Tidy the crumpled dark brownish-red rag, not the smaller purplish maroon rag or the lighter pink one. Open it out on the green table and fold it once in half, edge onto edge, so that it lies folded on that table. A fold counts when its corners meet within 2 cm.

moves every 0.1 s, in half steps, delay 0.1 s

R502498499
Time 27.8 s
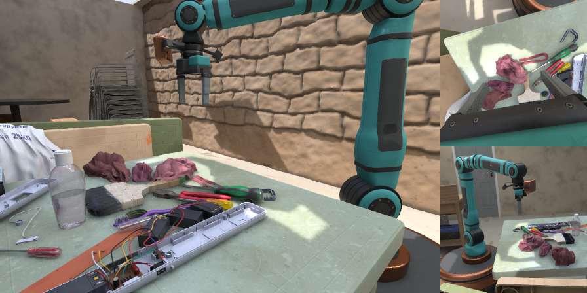C513 R480506443500600500566500425110

R488502501500490500500
R464508504500476500500
R442516509500462500500
R430520510500456500500
R429520513500454500500
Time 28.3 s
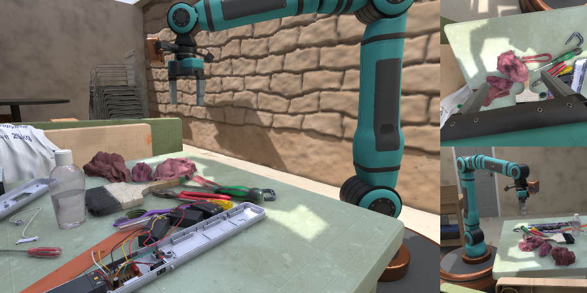C513 R473508443500600500577500436110

R431518512500454500500
R430518510501454502500
R430520510501454502500
R430520510499454502500
R428520511498454501500
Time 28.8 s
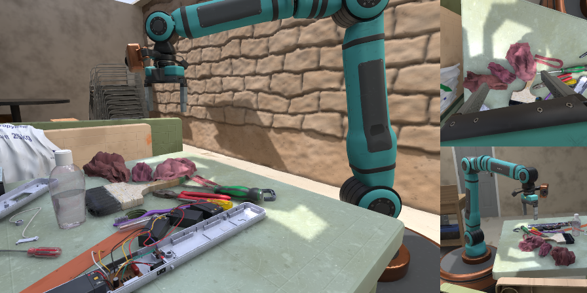C513 R457513445500600500594500466110

R428522511500456500500
R430522510500454500500
R430522510500454500500
R431522512500454500500
R431522512501454502500
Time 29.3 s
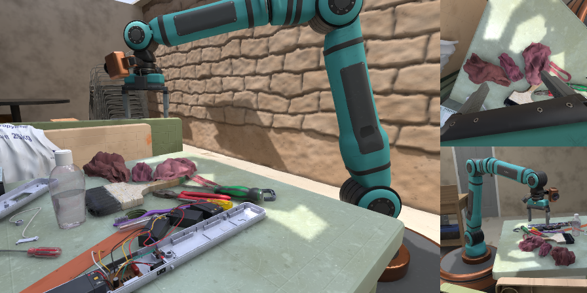C513 R441518448501600500600499500110

R430522510501454502500
R432522510501454502500
R430524510500456500500
R430524510500456500500
R430524510500454500500
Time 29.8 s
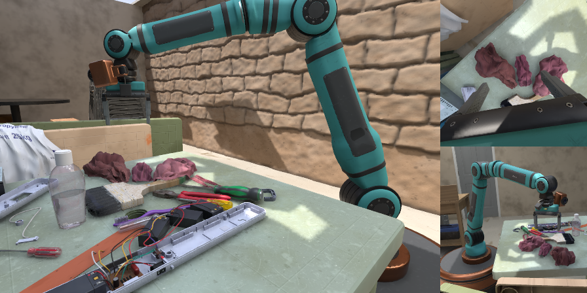C513 R426524450500600500594500534110

R432524510500454500500
R432524510500454500500
R432524510501456502500
R433524512501456502500
R448518509501466502500
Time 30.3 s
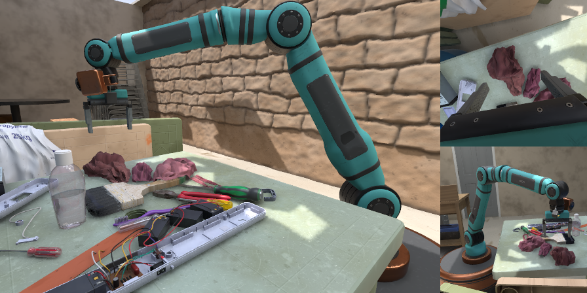C513 R410530452500600500577500564110

R472508504500480500500
hold
hold
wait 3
R502496501
R504494501
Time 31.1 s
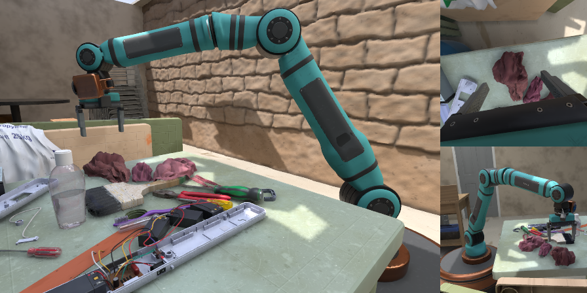C513 R405532453500600500569500573110

hold
hold
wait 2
R509518481498504501500
R517540459498506501500
R523570443500510500500
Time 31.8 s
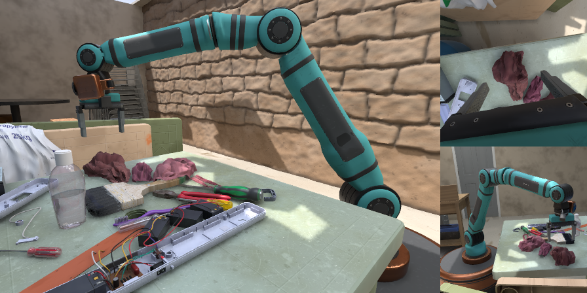C513 R406533451500600500569500572110

R522586441501512502500
R518594455
R512592469
R508580485
R505564494
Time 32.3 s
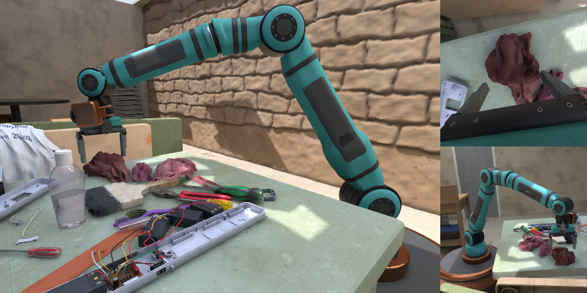C513 R409552441500600500574500568110

R504538499
R502518499500502500460
R502504499500502500460
R502500499500500500460
R502498499500500500490
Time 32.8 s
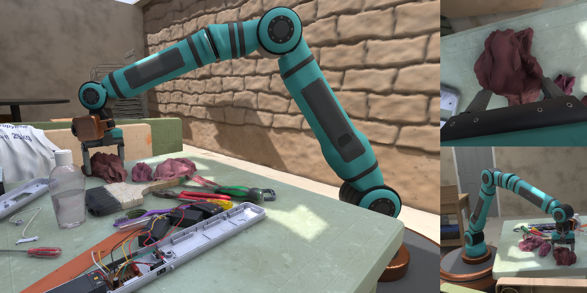C513 R409560441500600500574500567078

R502498501500500500490
R502496501500500500490
R502496501500500500490
R502496499500500500490
R502492499500500500490
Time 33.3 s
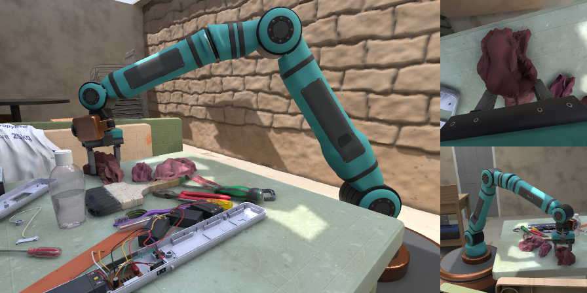C513 R409560441500600500574500567054

R502466499500500500490
R502432499500500500490
R502398499501500502490
R502382499500500500490
R502380499500500500490
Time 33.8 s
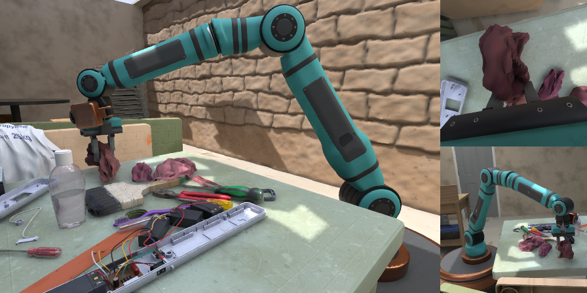C513 R409548441500600500574500567033

R502390501500500500490
R504426501500500500497
hold
R502488499
hold
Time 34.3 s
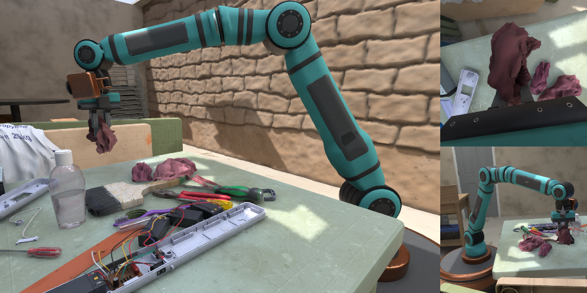C513 R409532441500600500574500567021

R502496499
hold
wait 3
R508496498
R531498485500508500500
R562498469500516500500
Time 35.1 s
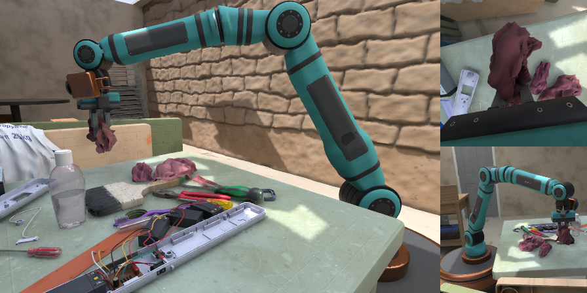C513 R409532441500600500574500567021

R592498452500524500500
R610500442501530502500
R617502438500532500500
R622502439500534500500
R622502439498534501500
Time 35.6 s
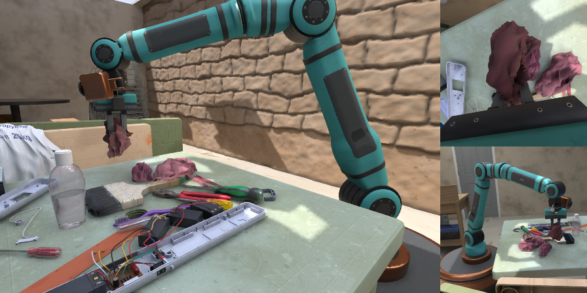C513 R427532432500600500584500554021

R621502437498534501500
R621502437498532501500
R621502437500532500500
R623502436500532500500
R621502437499534498500
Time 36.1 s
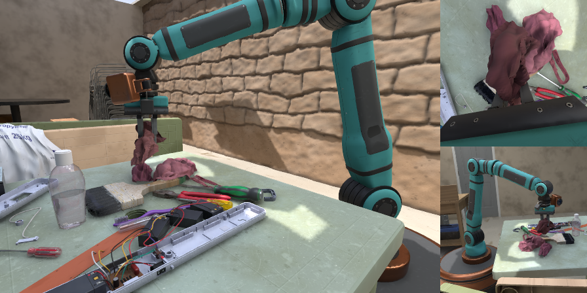C513 R453534418499600500595501531021

R621502437499534498500
R622504439499534498500
R624502438500532500500
R623502436498532501500
R621502437498532501500
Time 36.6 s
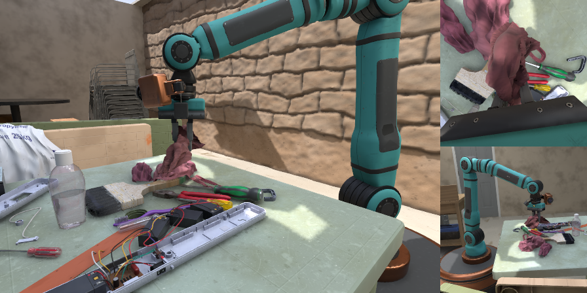C513 R480535405500600501600500506021

R619502438498532501500
R621502437500534500500
R621502437499534498500
R621504437499534498500
R622504439499532498500
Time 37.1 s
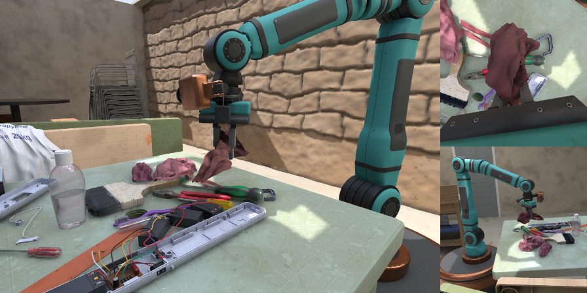C513 R506536392499600501598501481021

R622504439498532501500
R620502440498532501500
R615502439498532501500
R612502442499530498500
R600502450499526498500
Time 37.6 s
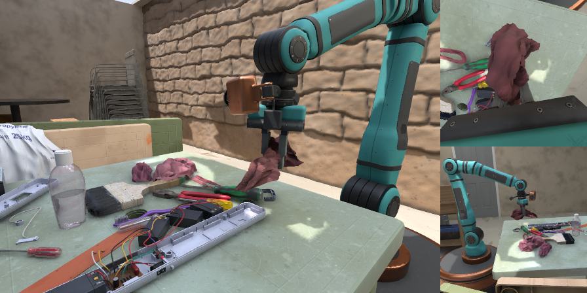C513 R532537379499600501591502458021

R582500459499522498500
R551500475498514499500
hold
R507498496
hold
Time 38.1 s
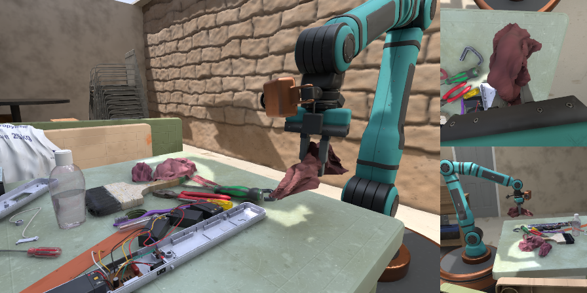C513 R547538371499600501583501445021

R500498500500500500500
hold
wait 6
R501528498
R500558494
R502584491
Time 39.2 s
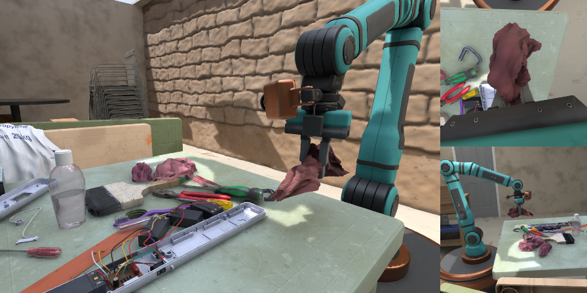C513 R547540370499600500583501445021

R502590493
R503582495
R503566497
R502542499
R502520499500500500540
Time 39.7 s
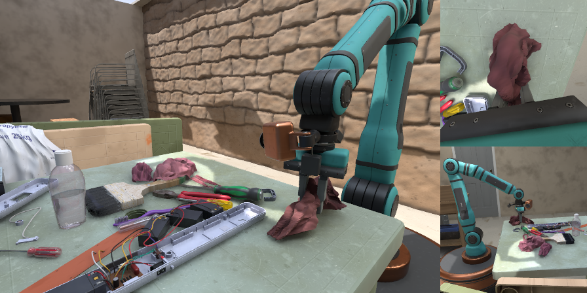C513 R547558369500600501583501445021

R502508501500500500540
R502502501500500500540
R501500502500500500540
R501494502500500500540
R500474500500500500521
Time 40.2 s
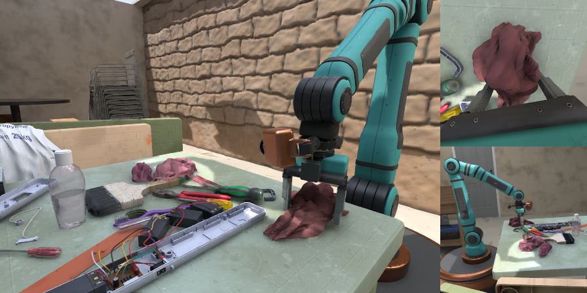C513 R547560369500600501583501445100

R500450500500500500488
R502426501
R501416502498500501473
R502420501
R500432500500500500500
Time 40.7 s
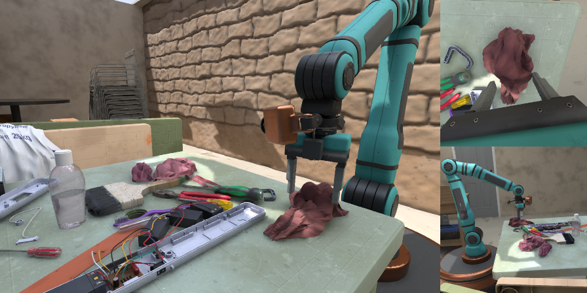C513 R547547369500600500583500445070

R502456501
hold
hold
R500498500
hold
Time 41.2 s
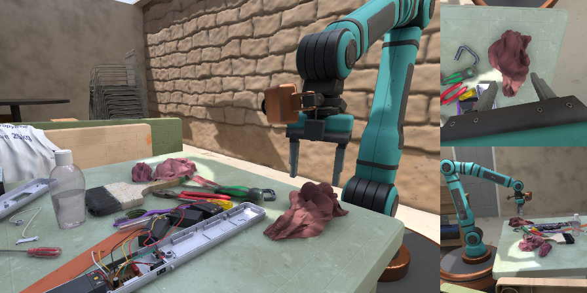C513 R547540369500600500583501445070

hold
hold
R507510510500512500477
R514524519498524501460
R518532526498532501461
R516534526498534501500
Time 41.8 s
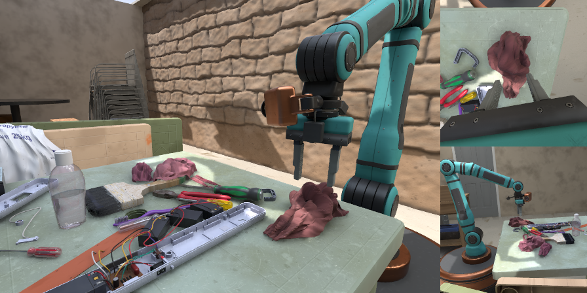C513 R548542370500600500580500440042

R509536522500524500500
R501536516500512500517
R495538512
R493536511500500500522
R493536511
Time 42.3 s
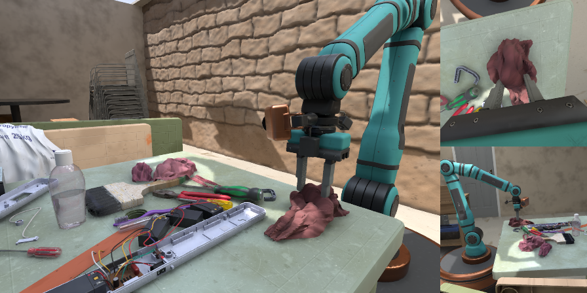C513 R549550374500600500570500428042

R493536511500500500516
R493536511
R493534511
R494522508
hold
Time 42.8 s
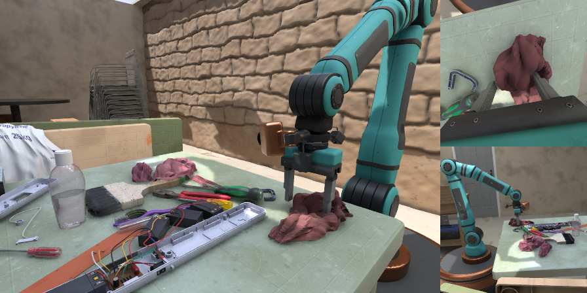C513 R547559376500600500570500428075

hold
hold
hold
R502502499
R502506499
R500508500
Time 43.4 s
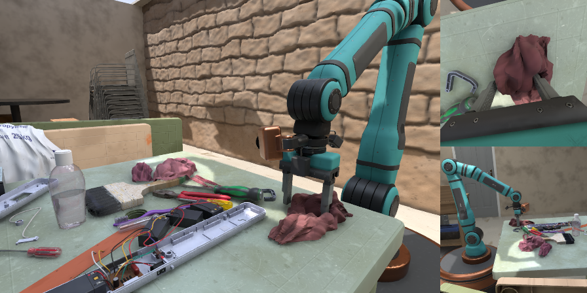C513 R547560377500600500570500428075

R500508500
R501508502
R502508501
R502508501
R501498502
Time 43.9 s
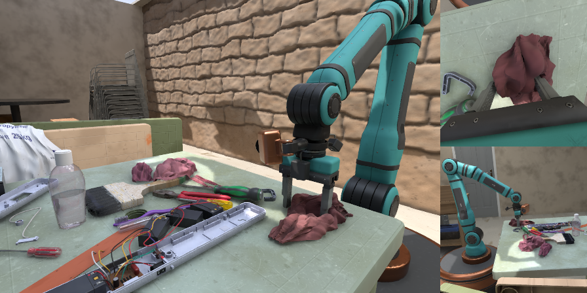C513 R547562377500600500570500428075

hold
hold
hold
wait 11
R502492499
R504462501
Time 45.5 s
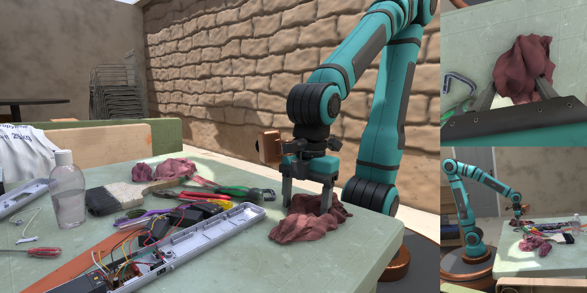C513 R547562377500600500570500428075

R507426502500500500519
R512396505
R519388507500500500529
R526396509
R529414508
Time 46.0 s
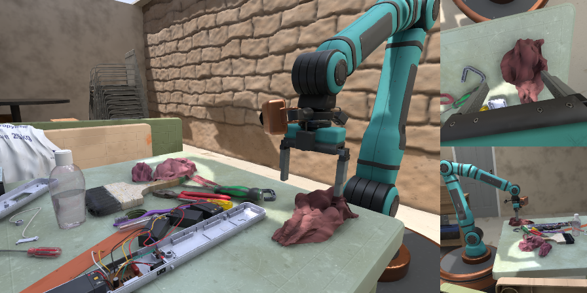C513 R549545377500600500570500428110

R523444506
hold
hold
R501498502
hold
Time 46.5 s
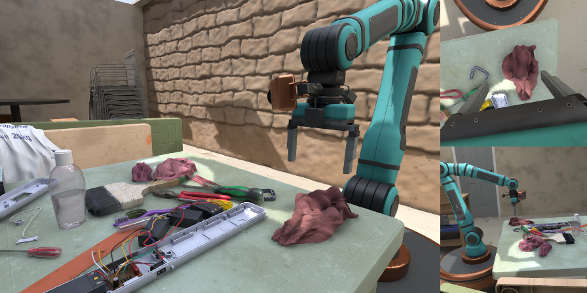C513 R552536378500600500570500428110

R505500503500498500500
R521520506500492500500
R536544510500484500500
R548572513501474502500
R550586512501472502500
R538592510500478500500
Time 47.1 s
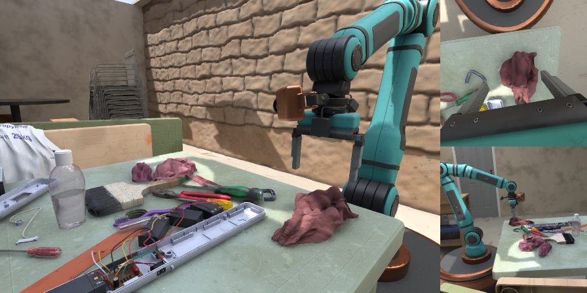C513 R557542379500600500575500434110

R525586507
R511570503
R505554503
R502532501
R502516501498500501460
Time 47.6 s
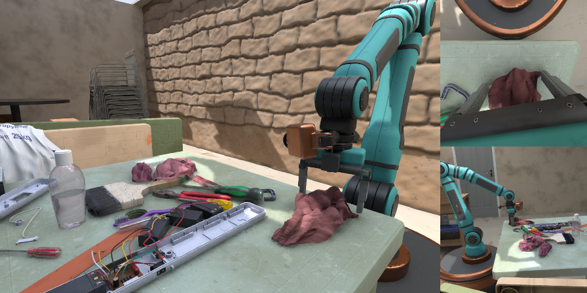C513 R562560381500600500581500442110

R502504501498500501460
R502500501500500500490
R501500502500500500490
R500500500500500500490
R501498502500500500490
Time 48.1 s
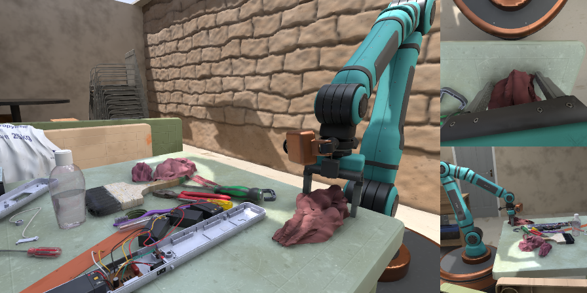C513 R562562381500600500581500442081

R501498502500500500490
R501498502500500500490
R502498499500500500490
R502498499500500500490
R502498501500500500490
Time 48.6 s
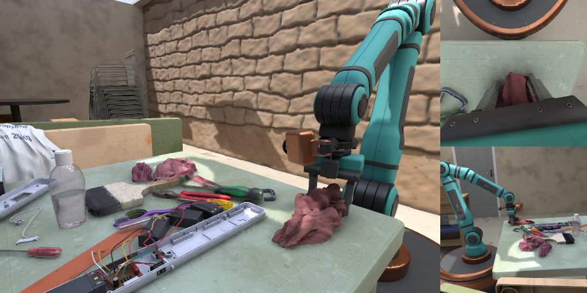C513 R562562381500600500581500442051

R501498502500500500490
R501498502500500500490
R501498502499500502490
R502498501499500502490
R502498501500500500490
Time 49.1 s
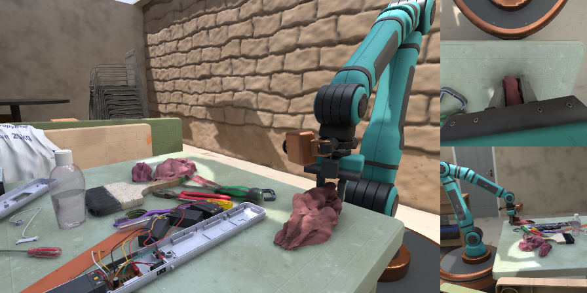C513 R562562381500600500581500442028

R502498499500500500490
R500498500500500500491
R501498502500500500494
R501498502
hold
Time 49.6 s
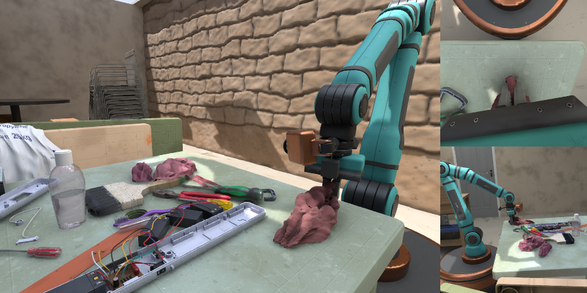C513 R562562381500600500581500442004

hold
hold
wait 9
R502498501500500500540
R502498499500500500540
R502498499500500500540
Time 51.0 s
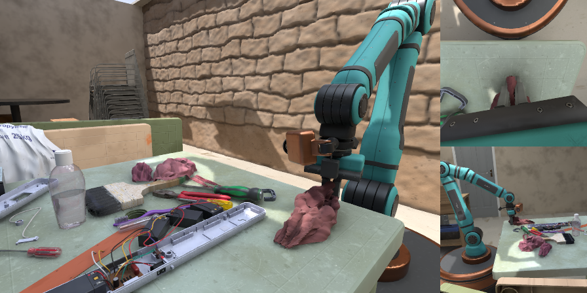C513 R562562381500600500581500442017

R502498499500500500540
R502498501500500500540
R501498502500500500540
R501498502500500500524
hold
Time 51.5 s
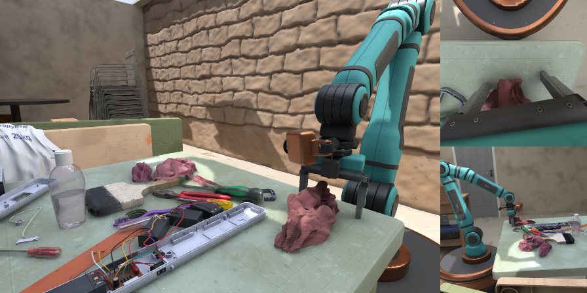C513 R562562381500600500581500442110

R502496501
R502492501
R500472500
R500444500
R489416491498502501500
R474398476
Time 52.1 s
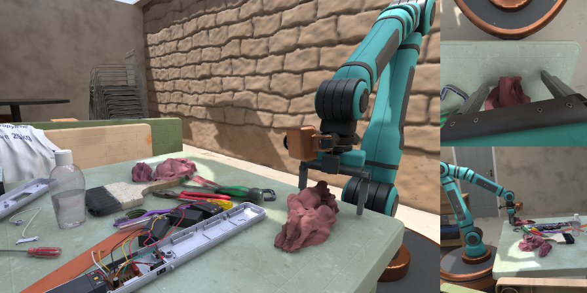C513 R562558381500600500581500442110

R450406457500502500493
R427430438500502500500
R410460422500502500488
R400482415500502500500
R399498413500502500489
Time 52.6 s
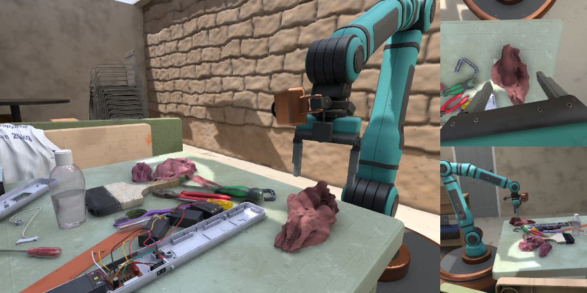C513 R551541371500600500580500441092

R402506416500502500500
R413512424500502500494
R427516436
R449514455499502502500
R472508475
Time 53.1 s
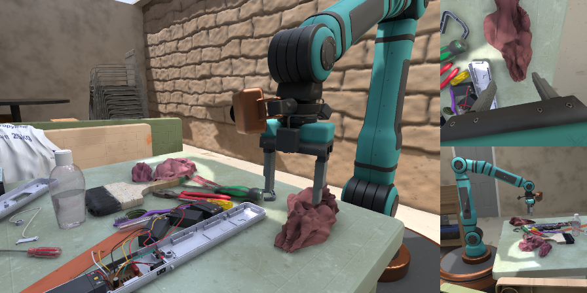C513 R531543353501600500580500439075

hold
hold
R502500501500500500500
hold
R503514495500504500492
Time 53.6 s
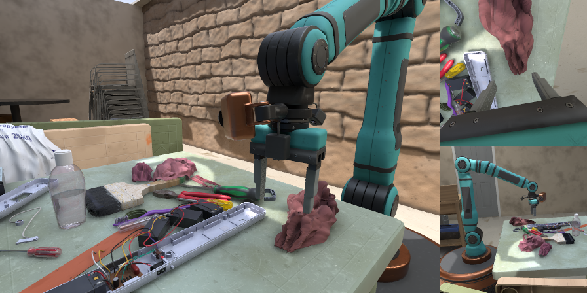C513 R527544350500600500579500439075

R502538485500514500500
R501562477499518498500
R501576477499518498500
R502574485500514500500
R502562493
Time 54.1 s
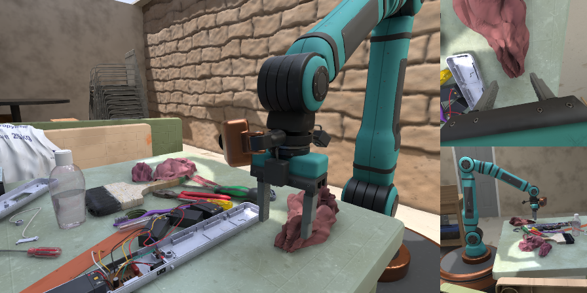C513 R527555346501600500573499432067

R502544499
R502524499
R502510501500500500460
R502502501500500500460
R500502500500500500460
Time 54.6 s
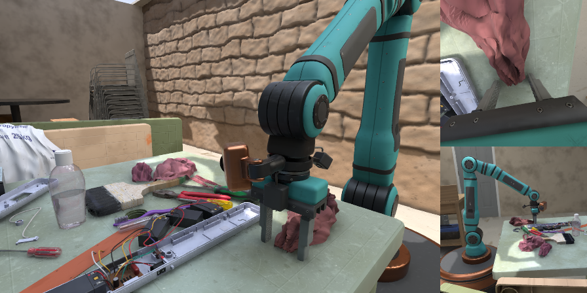C513 R528562345500600500571500430048

R500502500500500500462
hold
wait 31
R501498502
R501494502500500500540
R501492502500500500540
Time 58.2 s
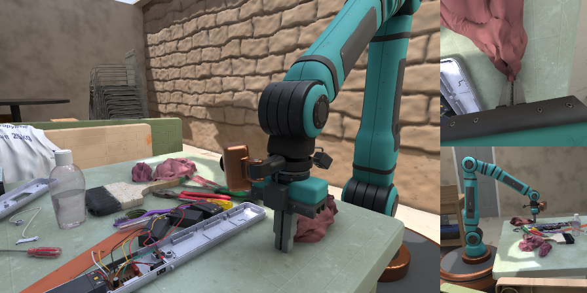C513 R528562345500600500571500430002

R501486502500500500540
R502466501500498500528
R505442503500494500524
R514416511500492500500
R525404520500490500515
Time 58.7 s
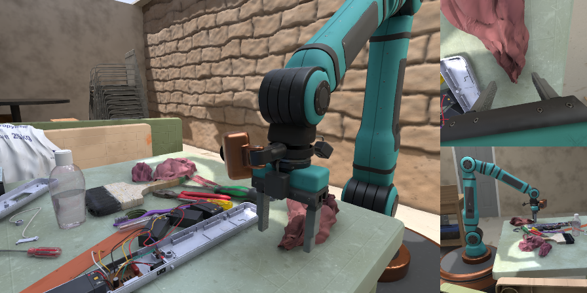C513 R528556346500600500573500431074

R541408534500490500500
R557420546500488500512
R568438553500488500500
R571456556500490500508
R565470552500492500500
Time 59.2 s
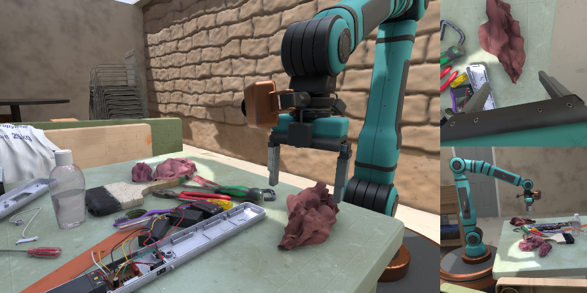C513 R538539354500600500578500437109

R554476542500494500500
R535484527
R517492514
hold
hold
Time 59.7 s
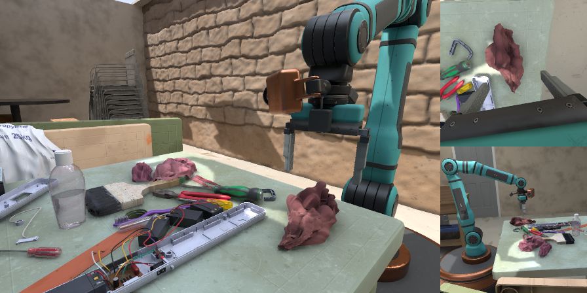C513 R547535361500600500580500440109

hold
R496522514500498500500
R489548526
R485578534
R484592532500498500500
R490594524
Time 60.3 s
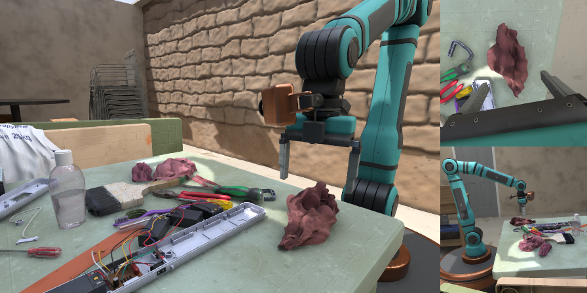C513 R545542364500600500581500441109

R496584514500498500500
R500568506
R501552502
R501532502
R501514502498500501460
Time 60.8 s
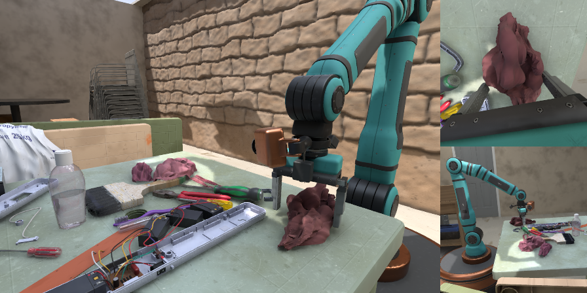C513 R544560367501600500581500442109

R501504502500500500460
R502500501500500500460
R502500499500500500460
R502498499500500500490
R500498500500500500490
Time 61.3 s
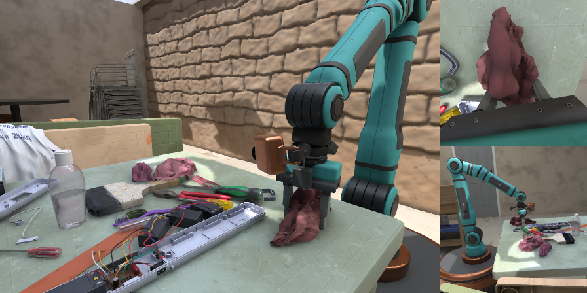C513 R544562367501600500581500442047

R501498502500500500490
R501498502500500500490
R501498502500500500490
R500498500500500500490
R502498499500500500490
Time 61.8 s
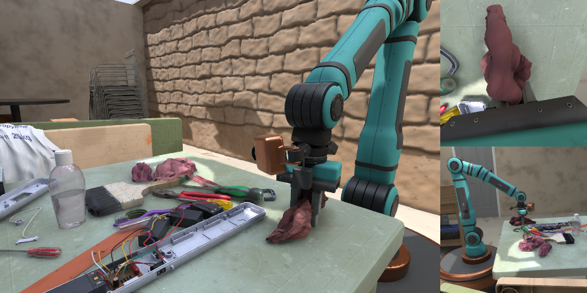C513 R544562367501600500581500442026

R502498501500500500491
R502498501500500500492
R501498502498500501495
hold
hold
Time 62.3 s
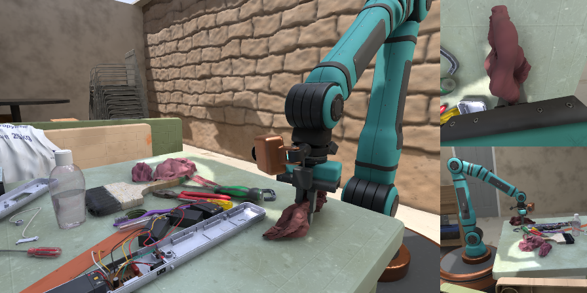C513 R544562367501600500581499442006

hold
hold
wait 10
R504496499500500500540
R509494495500500500540
R516492491500500500540
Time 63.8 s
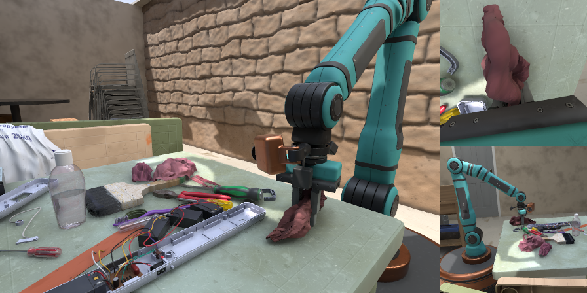C513 R544562367501600500581499442031

R523490485500500500540
R528484481500500500540
R533476478500500500540
R533468478500500500524
R534464475
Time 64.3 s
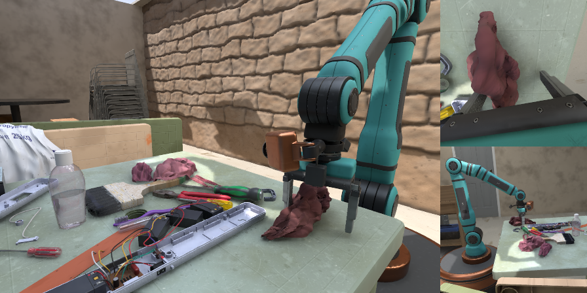C513 R549559363500600500581500442110

R533464478
R535466477
R535468477
R536468475
R536468475
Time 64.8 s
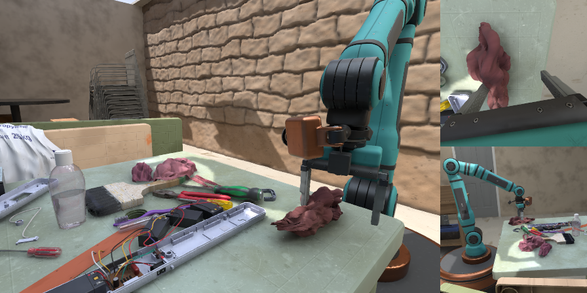C513 R556552358500600500581500442110

R534466475
R533464478
R530462481
R521472487
hold
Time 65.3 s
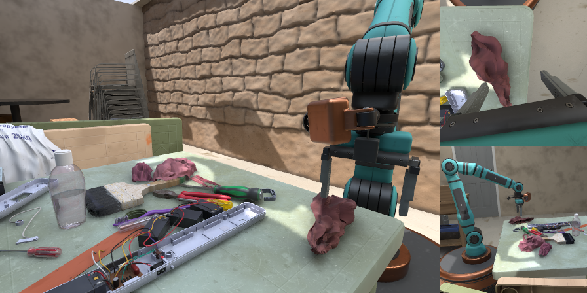C513 R563545353500600500581500442110

hold
hold
hold
hold
R496496501500484500494
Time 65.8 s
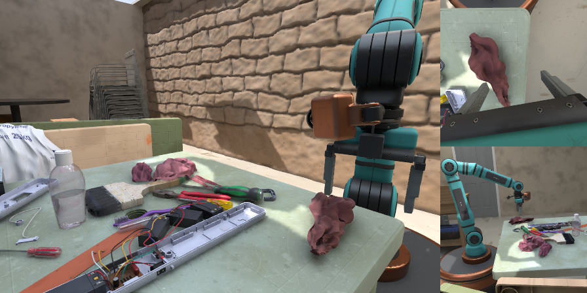C513 R564544352501600500581499442110

R489494499500468500488
R487492498500456500500
R485492498500454500494
R487490500500452500500
R485490500500452500494
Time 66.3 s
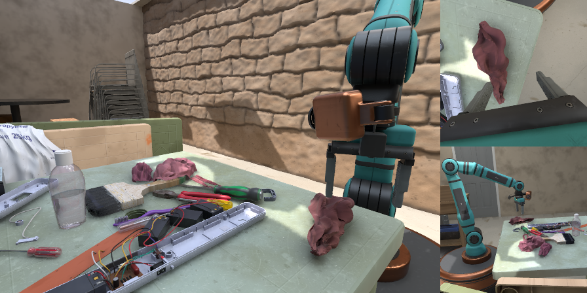C513 R562543352501600500593499464092

R485490500498452501500
R485492498498454501494
R487492498498454501500
R487492498501454502495
R487492500501454502500
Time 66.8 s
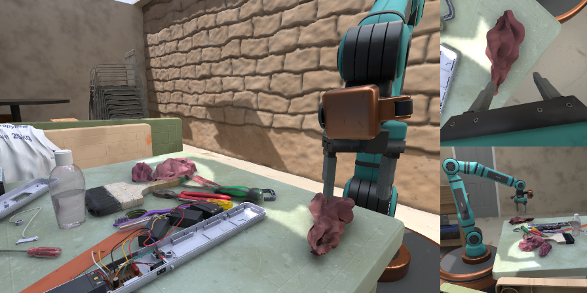C513 R558542351501600500600499499075

R485492500500452500494
R485492500500452500500
R485490500500452500494
R487490500500454500500
R487490498500454500494
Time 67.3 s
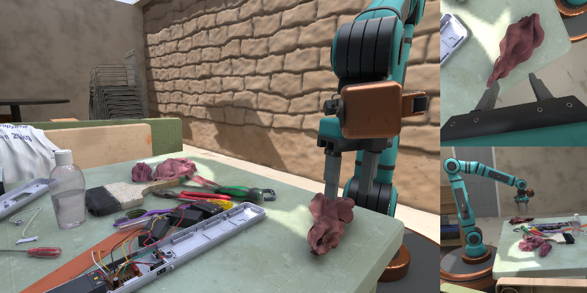C513 R555540351500600500594500534063

R487492498500454500500
R485492498500454500494
R485492500500454500500
R485492500500452500494
R487492500500452500500
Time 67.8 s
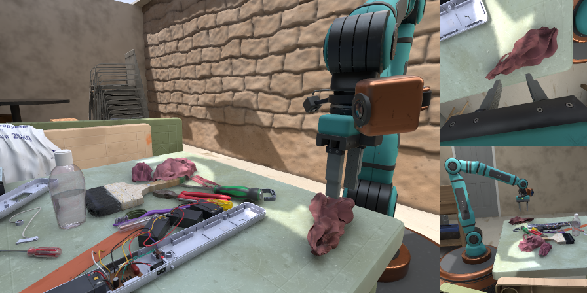C513 R552539350500600500576500564045

R487492500500456500500
R492494500500470500500
hold
hold
hold
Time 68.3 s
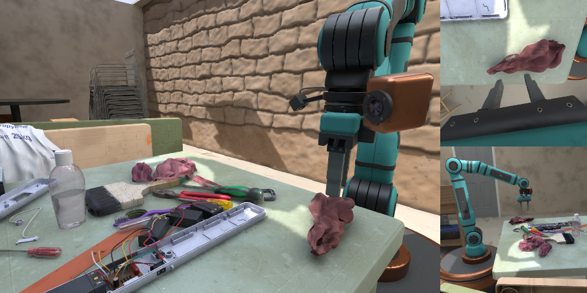C513 R550538350500600500559500581045

hold
R489520497498492501493
R477546494498484501490
R471572492500478500500
R472584491500476500500
R482584495500482500500
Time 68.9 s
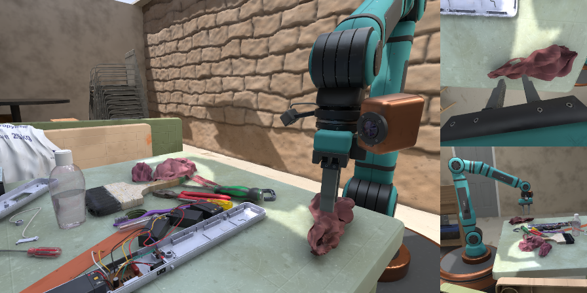C513 R546546349500600500551500586035

R491578498
R496560499
R500546500
R501526502
hold
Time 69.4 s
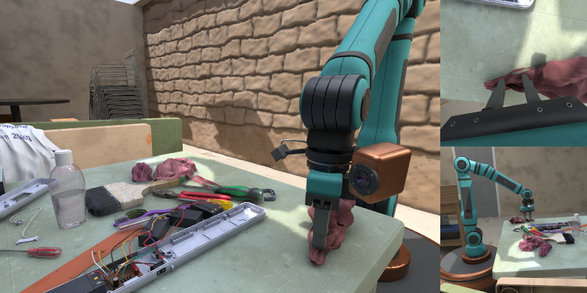C513 R544561348500600500546500589035

hold
hold
hold
hold
hold
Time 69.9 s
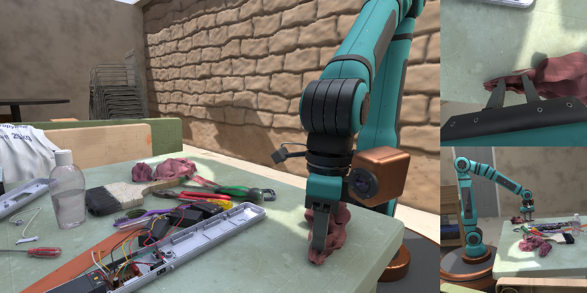C513 R544562348500600500546500589035

hold
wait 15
R506470505
R512438511
R529410529
R545406547
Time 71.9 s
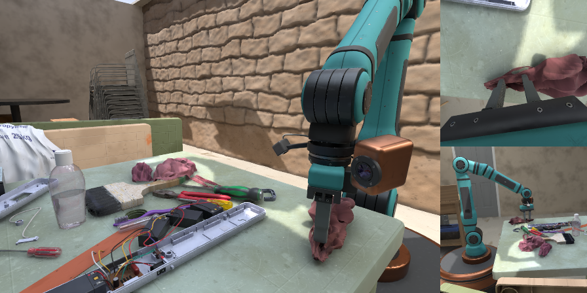C513 R545556349500600500546500589035

R563420565
R572440573
R569458569
R559472560
R539484539
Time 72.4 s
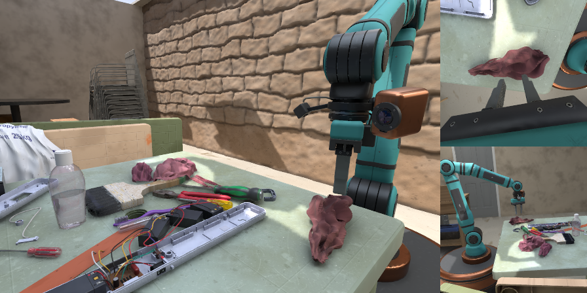C513 R558542363500600500546500589035

hold
hold
hold
hold
R484514511500492500508
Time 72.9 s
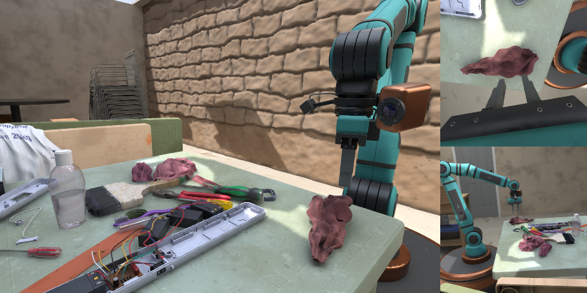C513 R562540366500600500546500589035

R466532520500486500512
R455556526500478500500
R459572525500476500500
R472576519
R483574511
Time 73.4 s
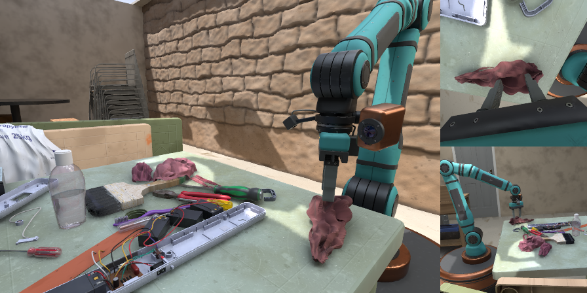C513 R555550370501600500534500594047

R493560504
R499546502501498502500
R501526502
hold
hold
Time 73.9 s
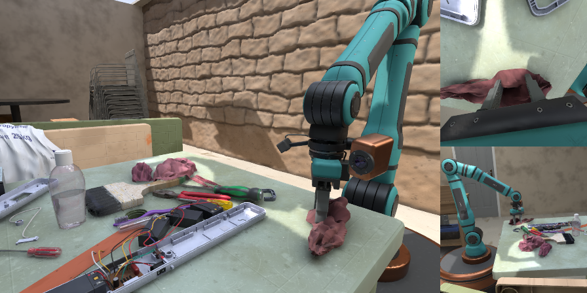C513 R553562371500600500532500595047

hold
hold
hold
hold
hold
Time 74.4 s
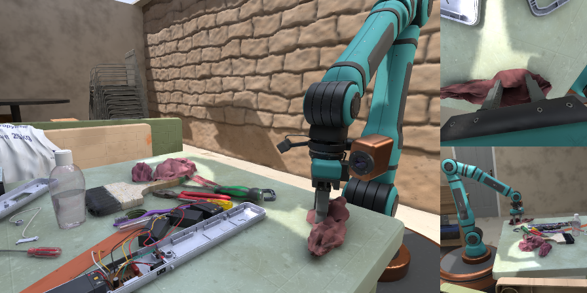C513 R553562371500600500532500595047

hold
hold
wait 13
R501470502
R502440501500504500495
R506422500498516501500
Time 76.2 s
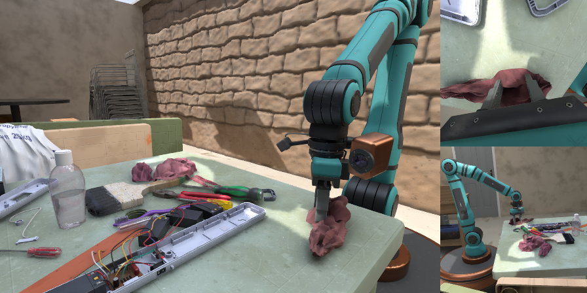C513 R553559371500600500532500595047

R514426498500530500495
R530446495500540500500
R548466492500542500500
R555494490500542500500
R552520491500540500500
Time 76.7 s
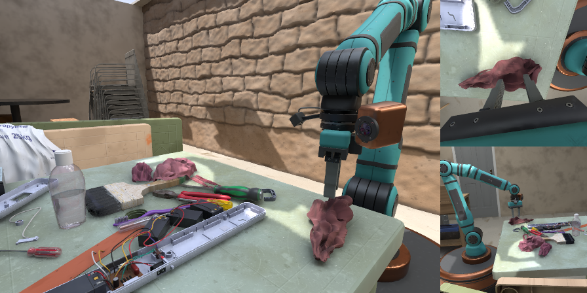C513 R559547370500600500554500584041

R536550494500530500500
R520568496
R508568500
R504556501
R502534501
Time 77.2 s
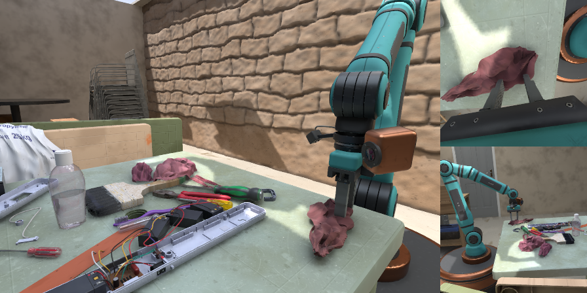C513 R564559369500600500567500575041

R502516501
hold
hold
hold
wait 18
R498470501
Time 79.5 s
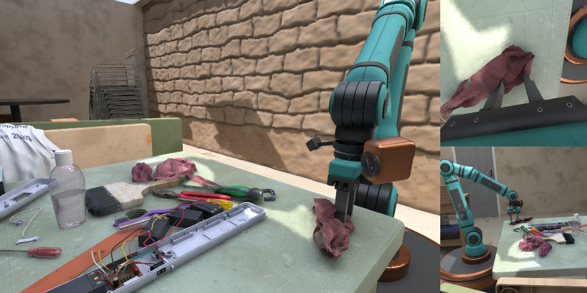C513 R565562369500600500567500575041

R492440502
R478408504
R465394508500500500529
R445392510
R433398512500502500539
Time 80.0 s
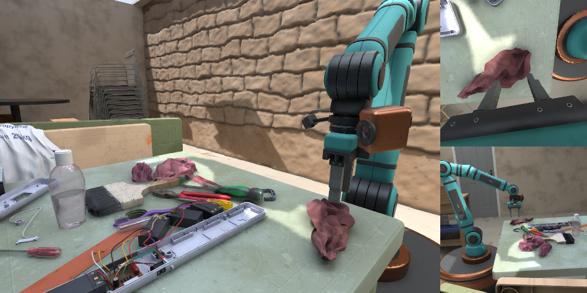C513 R560547369500600500566500575066

R423408514
R423416514500500500519
R431428514
R443442511
R465464508
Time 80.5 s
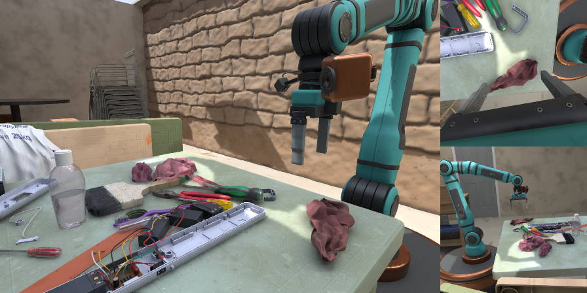C513 R545528372500600499567500575110

R483482505
hold
hold
hold
hold
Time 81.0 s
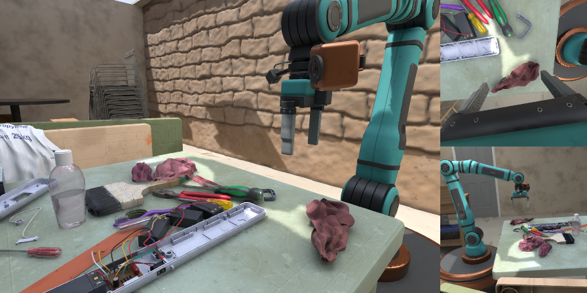C513 R541525372500600500567500575110

hold
hold
hold
hold
hold
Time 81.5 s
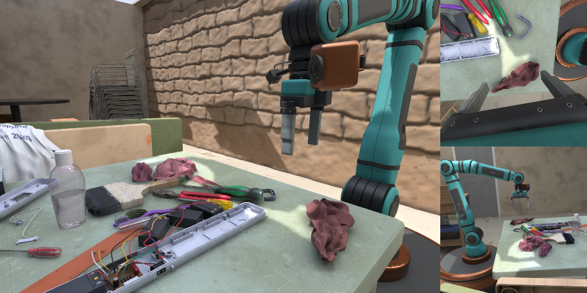C513 R541525372500600500567500575110

done
